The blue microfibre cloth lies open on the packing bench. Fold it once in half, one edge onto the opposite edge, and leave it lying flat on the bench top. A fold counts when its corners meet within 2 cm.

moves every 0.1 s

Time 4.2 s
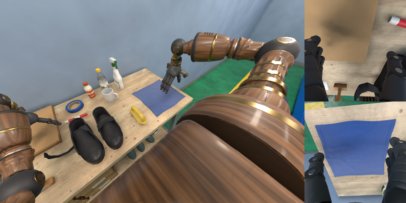C547 R532603384500600500424500435126t500425645i523574647m500574647r477574647e602534335 L349628313500600500576500565126t500576645i523426647m500426647r477426647e402598251

hold
R500497500 L500497500
R500491500e500492500 L500491500e500492500
R500484499e500485500 L500483500e500484500
R500477499e500480500 L500477499e500479500
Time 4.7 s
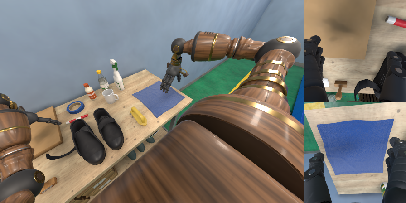C547 R532602383500600500424500435126t500425645i523574647m500574647r477574647e602535335 L349627313500600500576500565126t500576645i523426647m500426647r477426647e402599251

R501474499e500477499 L501475499e500478501
R501476500e500477500 L500475500e500478501
R500480500e500480500 L500479500e500480500
R500482500e500481500 L500482500e500481500
R500481500e500481500 L500482500e500481500
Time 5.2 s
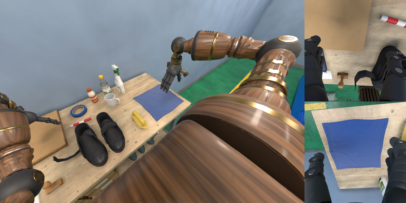C547 R532601384500600500424500435126t500425645i523574647m500574647r477574647e602533335 L349626313500600500576500565126t500576645i523426647m500426647r477426647e402598252

R500481500e500481500 L500481500e500481500
R500481499e500482500 L501481499e500482500
R500483499e500483500 L501483499e501482499
R500489500e500486501 L500489500e501485499
R500496500 L500496500e501493499
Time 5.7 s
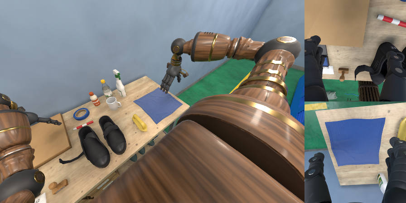C547 R532603384500600500424500435126t500425645i523574647m500574647r477574647e602533335 L349627313500600500576500565126t500576645i523426647m500426647r477426647e402598252

hold
hold
hold
hold
R497500501499502503500t500506500i500494500m500494500r500494500
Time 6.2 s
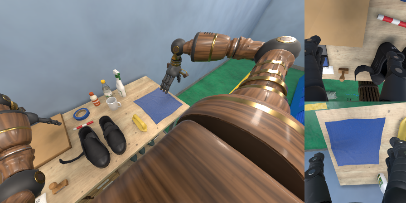C547 R532603384499600500424499435126t500425645i523573647m500573647r477573647e602533335 L349628313500600500576500565126t500576645i523426647m500426647r477426647e402598251

R491500503498505507500t500512500i500488500m500488500r500488500
R483501505496507513500i500489500m500489500r500489500
R475501506494509518500t500509499i500490499m500490499r500490499
R469498506493510522500t500507499i500489499m500489499r500489499
R465494506493510523500t500506500i500489500m500489500r500489500
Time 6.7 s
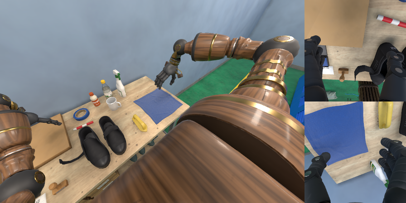C547 R519603386468595492420469449098t500439645i523555646m500555646r477555646e602533335 L349628313500600500576500565126t500576645i523426647m500426647r477426647e402598251

R464491505493510524500t500506500i500488500m500488500r500488500
R465488504494511524500t500507500i500487500m500487500r500487500
R468486504495512523500t500508500i500488500m500488500r500488500 L501499499
R471487508495512523500t500509500i500488500m500488500r500488500 L501499501
R473489511494513522500t500510500i500489500m500489500r500489500 L501499502
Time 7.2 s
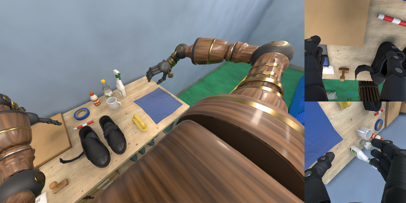C547 R500596390431572494432432471072t500449645i523538647m500538647r477538647e601537336 L350628313500600500576500565126t500576645i523426647m500426647r477426647e402599252

R475494512492515521500t500510500i500495500m500495500r500495500 L500499502
R481507509489516519500t500511500i500496500m500496500r500496500
R489521503487515517500t500510500
R498535494486512512500t500511500e508536496
R506545486486507508500t500507499i500495499m500495499r500495499e505523496
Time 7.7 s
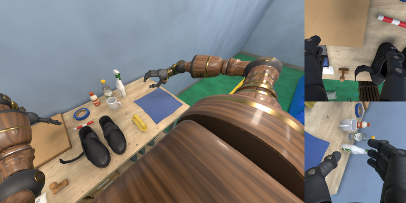C547 R494607391412548501452413505052t500463645i523533647m500533647r477533647e604549336 L350628313500600500576500565126t500576645i523426647m500426647r477426647e402598251

R509546480487505506500t500503500i500499500m500499500r500499500e505522495 L501499498
R508540479489505505500t500507499i500497500m500497500r500497500e505519495
R508535479490504504500t500502500i500502501m500502501r500502501e508526489 L499500499
R508535483490506504500i500501500m500501500r500501500e510539483
R506534489490511505500e510541479
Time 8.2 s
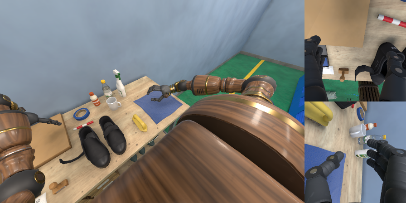C547 R498626382408540500461412526046t500467645i523531647m500531647r477531647e608565330 L350628313500600500576500565126t500576645i523426647m500426647r477426647e402598252

R503528498491516505500e508535479
R501515510494520504500e505521486
R500505519497521503500e502510492
R500500523498521501500 L499500499
R501499523498520501500
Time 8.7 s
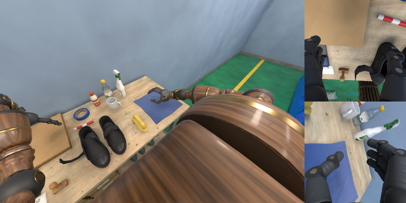C547 R499634389411535530481413546047t500467645i523532646m500532646r477532646e610576323 L349628313500600500576500565126t500576645i523426647m500426647r477426647e402598252

R503498520498517501500
R505500517498515500500
R505500514498514499500
R505498513498513499500
R506497512498512500500e500499501
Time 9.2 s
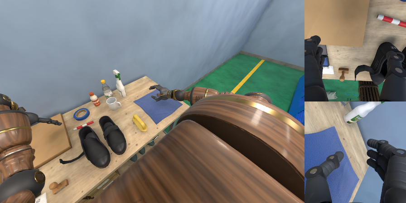C547 R501634399424537553497416554047t500467645i523532646m500532646r477532646e610580322 L349628313500600500576500565126t500576645i523426647m500426647r477426647e402599251

R507498511498512500500e500499502
R510498514496515499500e499500502
R513498516495518498500e498503501
R516500515494519497500
R517499513493519497500
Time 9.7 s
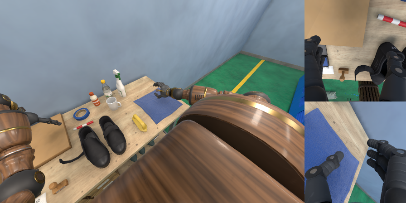C547 R509633408445545570512421560047t500467645i523532646m500532646r477532646e609580322 L349628313500600500576500565126t500576645i523426647m500426647r477426647e402598251

R518498511492519497500
R519499510491519496500
R521499509490518496500
R523499507488518496500
R525499505486518496500
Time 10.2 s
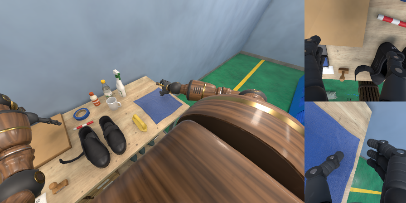C547 R520633412471560574528431567047t500467645i523532646m500532646r477532646e607579325 L349628313500600500576500565126t500576645i523426647m500426647r477426647e402598251

R527500504485518496500
R529501504484518496500
R529502503482517497500
R530505501481515498500
R532508500480514499500
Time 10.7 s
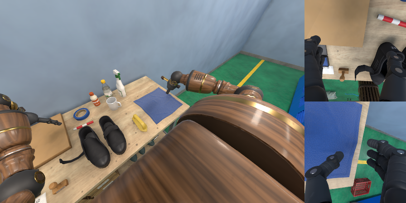C547 R538636414499585553549455575047t500467645i523532646m500532646r477532646e605577329 L349628313500600500576500565126t500576645i523426647m500426647r477426647e402598251

R533511497479514501500
R534514495479514502500
R535517491479514503500
R534520487478513505500
R531519486480512505500
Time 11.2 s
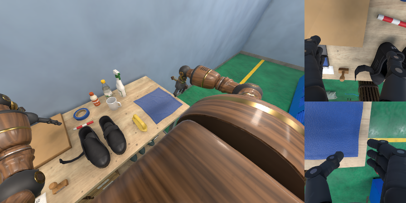C547 R555645409502598518568486572047t500467645i523532646m500532646r477532646e604575331 L349628313500600500576500565126t500576645i523426647m500426647r477426647e402598251

R526517486483510504500
R518512489488507503500
R511506493493504502500
R505502496497502501500
R502500498499501500500
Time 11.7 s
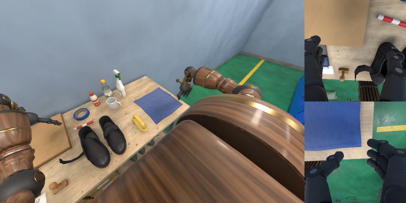C547 R563650404497600498576504564047t500467645i523532646m500532646r477532646e604576330 L349628313500600500576500565126t500576645i523426647m500426647r477426647e402598251

hold
hold
R500507500
R500516500501500499500
R499528499502500498500
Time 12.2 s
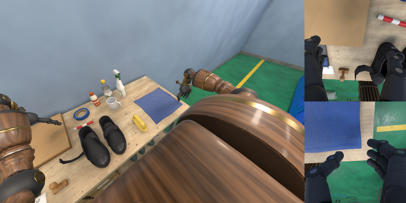C547 R563655404498600498577502564047t500467645i523532646m500532646r477532646e603580330 L349628313500600500576500565126t500576645i523426647m500426647r477426647e402598251

R499536499502500498500
R500535499
R500528500
R500519500
R500510500
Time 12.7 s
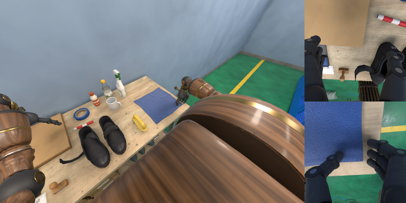C547 R563669404499600499577501564047t500467645i523532646m500532646r477532646e597595327 L349628313500600500576500565126t500576645i523426647m500426647r477426647e402598252

hold
hold
hold
R501507500t500498501
Rt500503501i500496501m500496501r500496501
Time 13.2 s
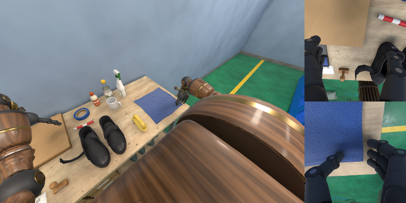C547 R563669404499600500576501564047t500467644i523531646m500532646r477532646e596595327 L349628313500600500576500565126t500576645i523426647m500426647r477426647e402598252

R500504499t500504500i500496500
R499502499i500495500m500495500r500495500
R499502499t500505501i500495500m500494500r500494500
R499502498t500504500i500495500m500494499r500494499
R499502498t500504500i500495500m500495500r500495500
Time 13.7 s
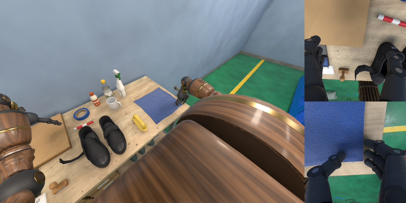C547 R562669403499600499576501564037t500471645i523525647m500525647r477526647e597595327 L349628313500600500576500565126t500576645i523426647m500426647r477426647e402598252

R499502498t500505500i500495500m500495500r500495500
R498502498i500495500m500495500r500495500
R498502498t500504500i500495500m500495500r500495500
R499502498t500504500i500495500m500495500r500495500
R499502498t500504501i500495500m500495500r500495500
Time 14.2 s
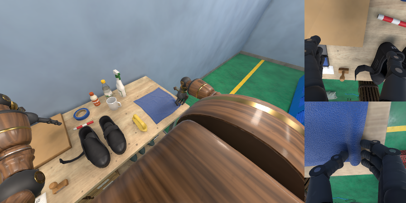C547 R561669402499600500577501564023t500477644i523518647m500518647r477518647e597595326 L349628313500600500576500565126t500576645i523426647m500426647r477426647e402598252

R498502498i500495500m500495500r500495500
R498502498t500504501i500495500m500495500r500495500
R499502498t500504500i500495500m500495500r500495500
R499503498t500504500i500495500m500495500r500495500
R499503498t500504500i500495500m500495500r500495500
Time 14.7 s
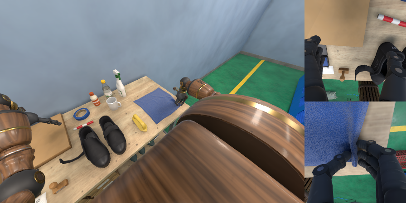C547 R560669401499600500577501564010t500483644i523511647m500511647r477511647e598595326 L349628313500600500576500565126t500576645i523426647m500426647r477426647e402598252

R499502498i500495500m500495500r500495500
Rt500503501i500494500m500495500r500495500
Rt500503501i500494500m500494500r500495500
Rt500504501i500494500m500494500r500495500
Rt500499500i500494500m500493499r500494500
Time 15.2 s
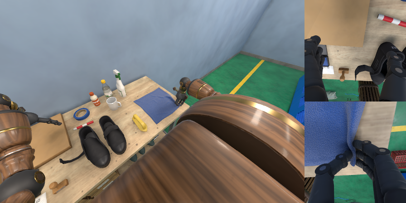C547 R559669401499600500577501564004t500485645i523504647m500507648r477505647e598595326 L349628313500600500576500565126t500576645i523426647m500426647r477426647e402598252

R500501499t500502499i500498499m500496498r500498499
R499499498t500507497i500496498m500493497r500497498
R496495496t500511496i500496497m500492496r500496498
R494491495t500512495i500495497m500491496r500496498
R493488494t500512496i500496498
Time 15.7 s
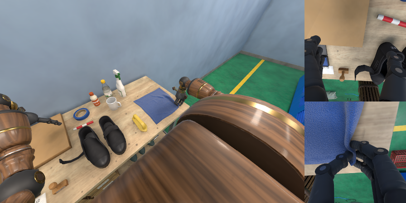C547 R558667399499600500577501564003t500486645i523499645m500507648r477500645e599593325 L349628313500600500576500565126t500576645i523426647m500426647r477426647e402598251

R494488493
R495491494
R496493497
R498497498
R499499499
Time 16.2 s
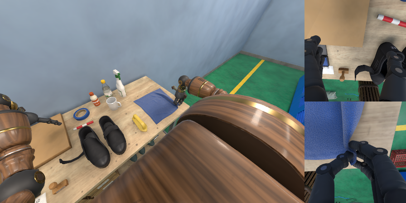C547 R555663397500600500577500564003t500487645i523498645m500508648r477499644e601589326 L349628313500600500576500565126t500576645i523426647m500426647r477426647e402598251

hold
hold
R496497496
R491495491
R484491485
R476488479
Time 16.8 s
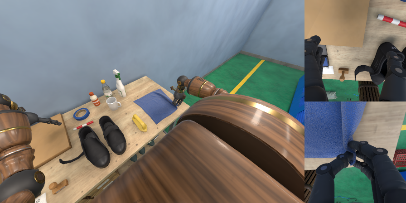C547 R552662394500600500577500564003t500487645i523498645m500508648r477499644e602588326 L349628313500600500576500565126t500576645i523426647m500426647r477426647e402598251

R472488475
R471490473
R470492473
R469494474
R469497473
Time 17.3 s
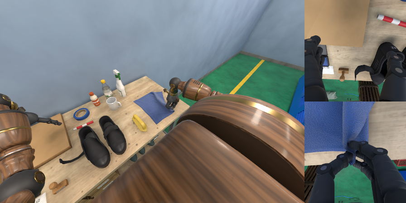C547 R536656381500600500577500564003t500487645i523498645m500508648r477499644e601593324 L349628313500600500576500565126t500576645i523426647m500426647r477426647e402598251

R469500473
R470505474
R472510475
R477514479
R483515485
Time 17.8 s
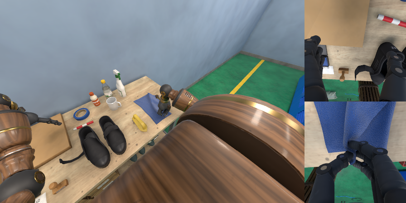C547 R519660365499600500577501564003t500487645i523498645m500508648r477499644e588614315 L349628313500600500576500565126t500576645i523426647m500426647r477426647e402598251

R489515490
R494513493
R497509496
R498505498
hold
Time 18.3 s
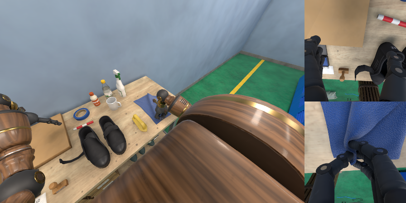C547 R515666362500600500577501564003t500487645i523498645m500508648r477499644e582622309 L349628313500600500576500565126t500576645i523426647m500426647r477426647e402598251

R500501500
hold
hold
R500499499t500510496i500499500m500490496
Rt500503498i500508502m500498498r500508502
Rt500489500i500523503m500513500r500520503
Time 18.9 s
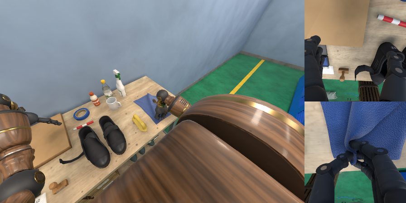C547 R515666362500600500577501564004t500487645i523501646m500509648r477502645e582622309 L349628313500600500576500565126t500576645i523426647m500426647r477426647e402598251

Rt500480500i500527502m500521499r500525502
Rt500478500i500521500m500519499r500526501
Rt500485500i500517500m500515499
Rt500493500i500511500
Ri500507500
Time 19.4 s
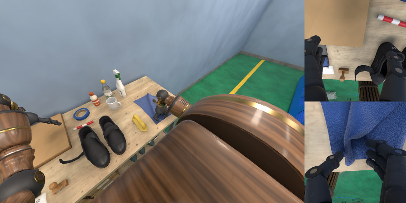C547 R515666362500600500577501564046t500467645i523529647m500530647r477530647e582622309 L349628313500600500576500565126t500576645i523426647m500426647r477426647e402598251

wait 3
R500499499
R499499499
R499499499
hold
R500499499
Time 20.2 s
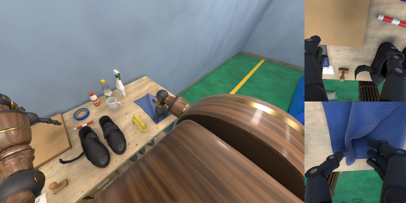C547 R515666362500600500577501564048t500466645i523532647m500532647r477531647e581622309 L349628313500600500576500565126t500576645i523426647m500426647r477426647e402598251

R499499499
R499499499
hold
R500499499
R499498499
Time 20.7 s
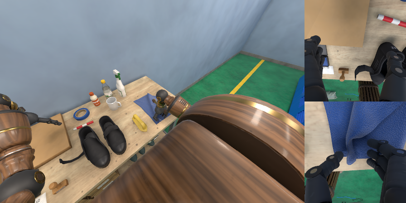C547 R515665361500600500577501564048t500466645i523532647m500532647r477531647e581622309 L349628313500600500576500565126t500576645i523426647m500426647r477426647e402598251

R499494499
R499489501
R499480508500503500500
R498472517500507499500
R498473529500514500500
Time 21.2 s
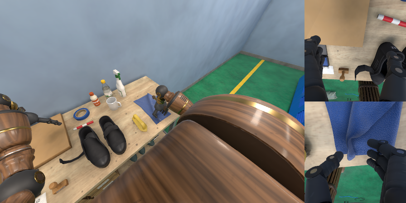C547 R514657365500600500580500560048t500466645i523532647m500532647r477531647e580620315 L349628313500600500576500565126t500576645i523426647m500426647r477426647e402598252

R498479539500521500500
R499485547500522500500
R499490550500520500500
R500493549501517500500
R500496547501514500500
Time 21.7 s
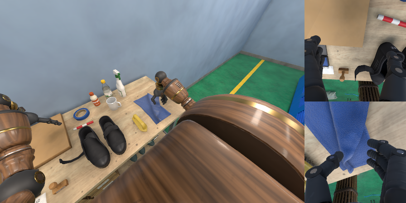C547 R513649390500600499596501527048t500466645i523532647m500532647r477531647e567615328 L349628313500600500576500565126t500576645i523426647m500426647r477426647e402598251

R499498544501512500500
R499499542501511499500
R499500540501509499500
R499501536501508500500
R499501530501506500500
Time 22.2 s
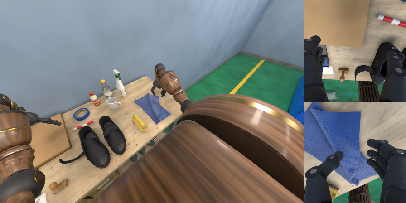C547 R513649413500600499600501507048t500466645i523532647m500532647r477531647e551609339 L349628313500600500576500565126t500576645i523426647m500426647r477426647e402598251

R499501525501505500500
R499501517
R500500509501502499500
R501500504
R500499501501500500500
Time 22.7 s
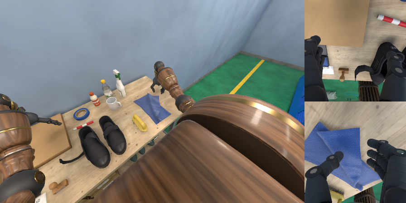C547 R512649421500600499600500501048t500466645i523532647m500532647r477531647e545604343 L349628313500600500576500565126t500576645i523426647m500426647r477426647e402598251

hold
hold
R501507501
R501516503
R500527503
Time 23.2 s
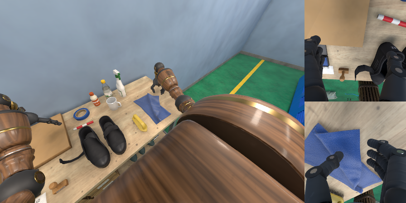C547 R512651422500600500600500501048t500466645i523532647m500532647r477531647e544604343 L349628313500600500576500565126t500576645i523426647m500426647r477426647e402598252

R500535504
R500535502
R500528501
R501519500
R500510500t500505500i500495500m500496500r500495500
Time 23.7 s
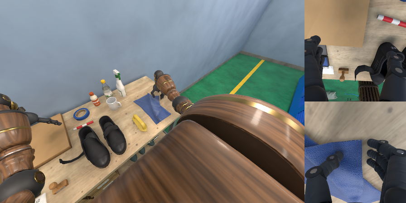C547 R513669423500600499600500501048t500466645i523532647m500532647r477531647e540605342 L349628313500600500576500565126t500576645i523426647m500426647r477426647e402598251

Rt500506500m500495500r500494500
R499503499i500495500m500495500r500494500
R498503500t500506500i500495500m500495500r500494500
R498503500t500506500i500495500m500495500r500494500
R499503500t500506500i500495500m500495500r500494500
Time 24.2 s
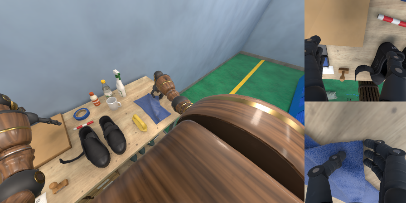C547 R511669424499600500600501502035t500473645i523525647m500525647r477523647e539605343 L349628313500600500576500565126t500576645i523426647m500426647r477426647e402598252

R499503500t500505500i500495500m500495500r500494500
R499503500t500505500i500495500m500495500r500494500
R499503499t500505500i500495500m500495500r500494500
R499503499t500505500i500494500m500495500r500494500
R499503500t500505500i500494500m500495500r500494499
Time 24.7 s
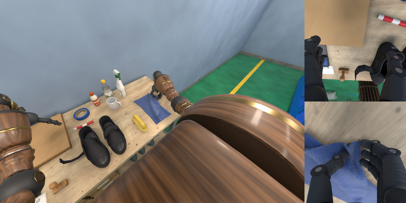C547 R510669423499600500600501502022t500478645i523518647m500518647r477515647e538605343 L349628313500600500576500565126t500576645i523426647m500426647r477426647e402598252

R498503500t500505500i500494500m500495500r500493499
R498503499t500505500i500494500m500495500r500494500
R499503499t500505500i500494500m500494500r500495500
R499503500t500504500i500494500m500494500r500495500
R499503500t500504500i500494499m500494499r500494499
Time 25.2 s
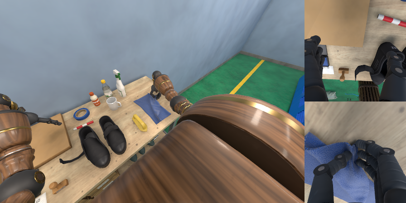C547 R508669424499600500600501501009t500484645i523509647m500511647r477507647e537605343 L349628313500600500576500565126t500576645i523426647m500426647r477426647e402598252

R499503499t500504500i500494499m500494499r500494499
R499503499t500504501i500494500m500494500r500494500
Rt500504500
Rt500499500i500496500m500494499
R500503499t500501499i500499499m500497498r500498499
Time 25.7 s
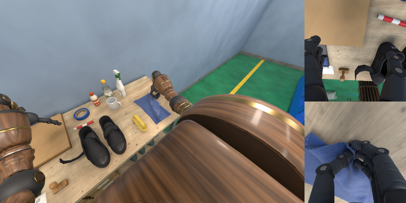C547 R508669424500600500600500501003t500486645i523502647m500507648r477502647e536605343 L349628313500600500576500565126t500576645i523426647m500426647r477426647e402598252

R499501499t500506498i500498499m500495498r500497498
R498499499t500510497i500496498m500493497r500495497
R496495499t500511496i500495498m500492497r500494497
R493491498i500496498r500495498
R491488498
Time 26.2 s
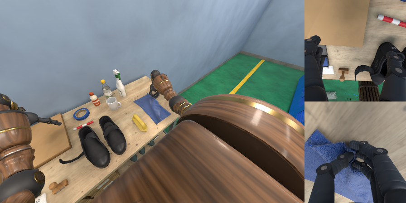C547 R505666423500600500600500501002t500488645i523498645m500508648r477497645e535605342 L349628313500600500576500565126t500576645i523426647m500426647r477426647e402598251

R491488498
R493490498
R495493499
hold
R499499500
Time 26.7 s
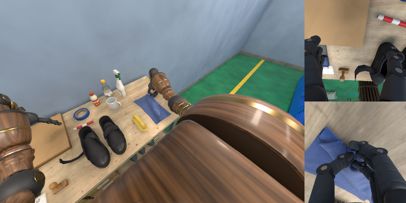C547 R502663422500600500600500501002t500488645i523498645m500508648r477496645e534605342 L349628313500600500576500565126t500576645i523426647m500426647r477426647e402598251

hold
hold
R499499499
R496496498500496500500
R491493497500492500500
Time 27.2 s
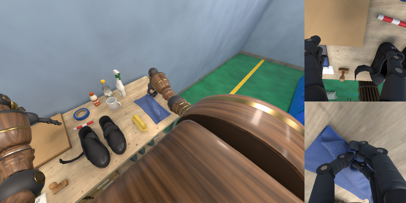C547 R501662422500600500600500506002t500488645i523498645m500508648r477496645e533605342 L349628313500600500576500565126t500576645i523426647m500426647r477426647e402598251

R480489494500486500500
R470486491500481500500
R465487489500479500500
R462491488500479500500
R462498489500478500500
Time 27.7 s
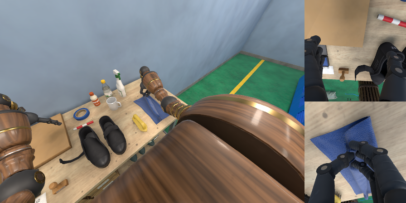C547 R483656417500600500591500541001t500489645i523498644m500508648r477496645e524604341 L349628313500600500576500565126t500576645i523426647m500426647r477426647e402598251

R464505490500478500500
R471512491500481500500
R480516493500485500500
R488517496500491500500
R493513498
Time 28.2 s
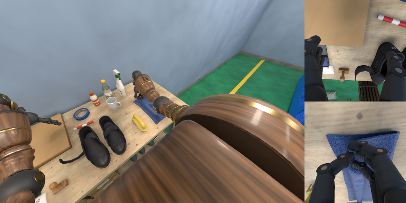C547 R471664413501600499576500565001t500489644i523498644m500508648r477496645e513603339 L349628313500600500576500565126t500576645i523426647m500426647r477426647e402598251

R497509499
R499505499
R499502500
hold
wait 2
R500500499t500507497i500502500m500493497r500502500
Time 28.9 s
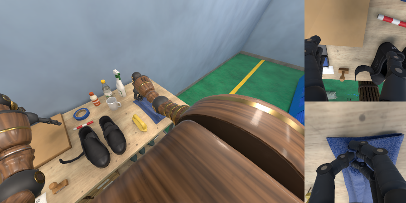C547 R470666413500600500577500564001t500489644i523498644m500508648r477496645e512602338 L349628313500600500576500565126t500576645i523426647m500426647r477426647e402598251

R498500498t500498499i500512502m500503498r500513502
R497500497500500501500t500488500i500518502m500513499r500524502
R497500497499500502500t500485501i500523502m500516499r500521501
R497500497498500502500t500486501i500518501m500514500r500519501
R496500497498500502500m500508500
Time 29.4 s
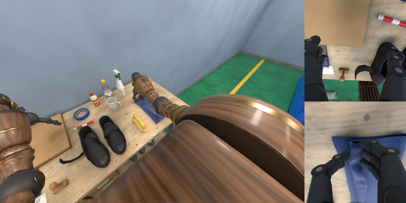C547 R469666412498600498576502564026t500478645i523519647m500522647r477518646e512602338 L349628313500600500576500565126t500576645i523426647m500426647r477426647e402598251

R493500496498500502500t500496500m500503500
R490500494499500502500
R489499493499500502500r500501500
R489500492498500502500
R488499492498500502500
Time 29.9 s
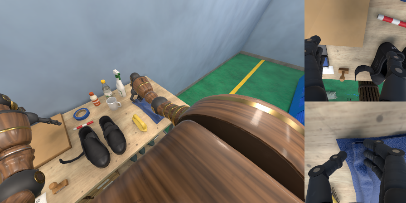C547 R464666408495600495576507564033t500474645i523524647m500525647r477525647e510602337 L349628313500600500576500565126t500576645i523426647m500426647r477426647e402598251

R488499492499500502500
R488499492499500502500
R489500492498500502500
R490500494
R492500495499500502500m500499500
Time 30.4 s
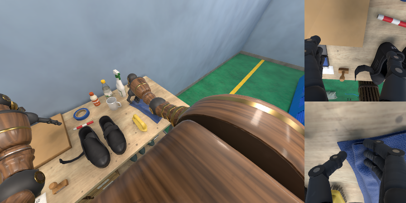C547 R457666404492599493576511564033t500474645i523524647m500525647r477525647e507602336 L349628313500600500576500565126t500576645i523426647m500426647r477426647e402598251

R495502496499500502500
R498504498499500501500
R499503499499500501500
Rr500499500
hold
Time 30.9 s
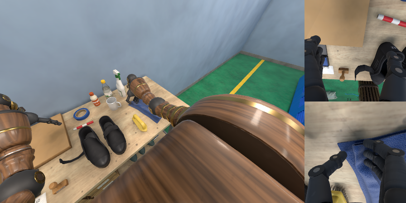C547 R456667404489599491576514564033t500474645i523524647m500524647r477525647e507602336 L349628313500600500576500565126t500576645i523426647m500426647r477426647e402598252

hold
R500500500
R500495500501500499500i500501500
R502487500502500498500t500496500i500505500m500504500r500504500
R506473502503500496500t500488500i500513500m500514500r500513500
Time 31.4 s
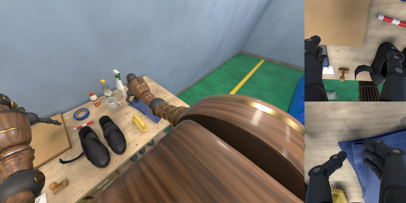C547 R456664403491599493576512564034t500473645i523525647m500524647r477525647e507603335 L349628313500600500576500565126t500576645i523426647m500426647r477426647e402598251

R512460504505500494500t500482500i500518500m500519500r500519500
R519455505505500495500
R525457506504500497500
R529462508503500498500
R529469509
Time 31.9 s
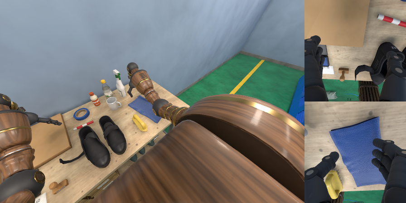C547 R467642407498600502577500564069t500456645i523543647m500543647r477543647e513605337 L349628313500600500576500565126t500576645i523426647m500426647r477426647e402598252

R522478507501500499500
R513486504t500499500
R506494501
hold
hold
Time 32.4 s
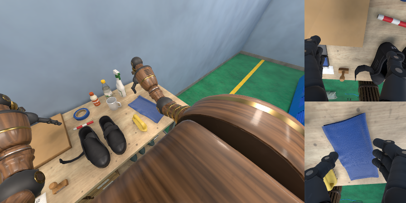C547 R474635409499600502577499564070t500455645i523543647m500543647r477543647e518605339 L349628313500600500576500565126t500576645i523426647m500426647r477426647e402598252

hold
hold
hold
hold
hold
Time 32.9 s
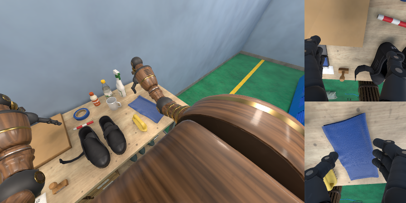C547 R474635409499600502577499564070t500455645i523543647m500543647r477543647e518604339 L349628313500600500576500565126t500576645i523426647m500426647r477426647e402598251

hold
hold
hold
hold
hold
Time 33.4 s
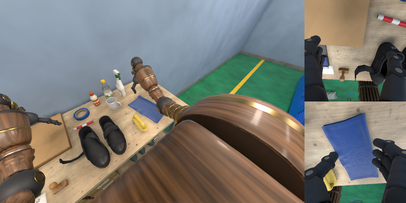C547 R474635409499600502577499564070t500455645i523543647m500543647r477543647e518604339 L349628313500600500576500565126t500576645i523426647m500426647r477426647e402598251

done
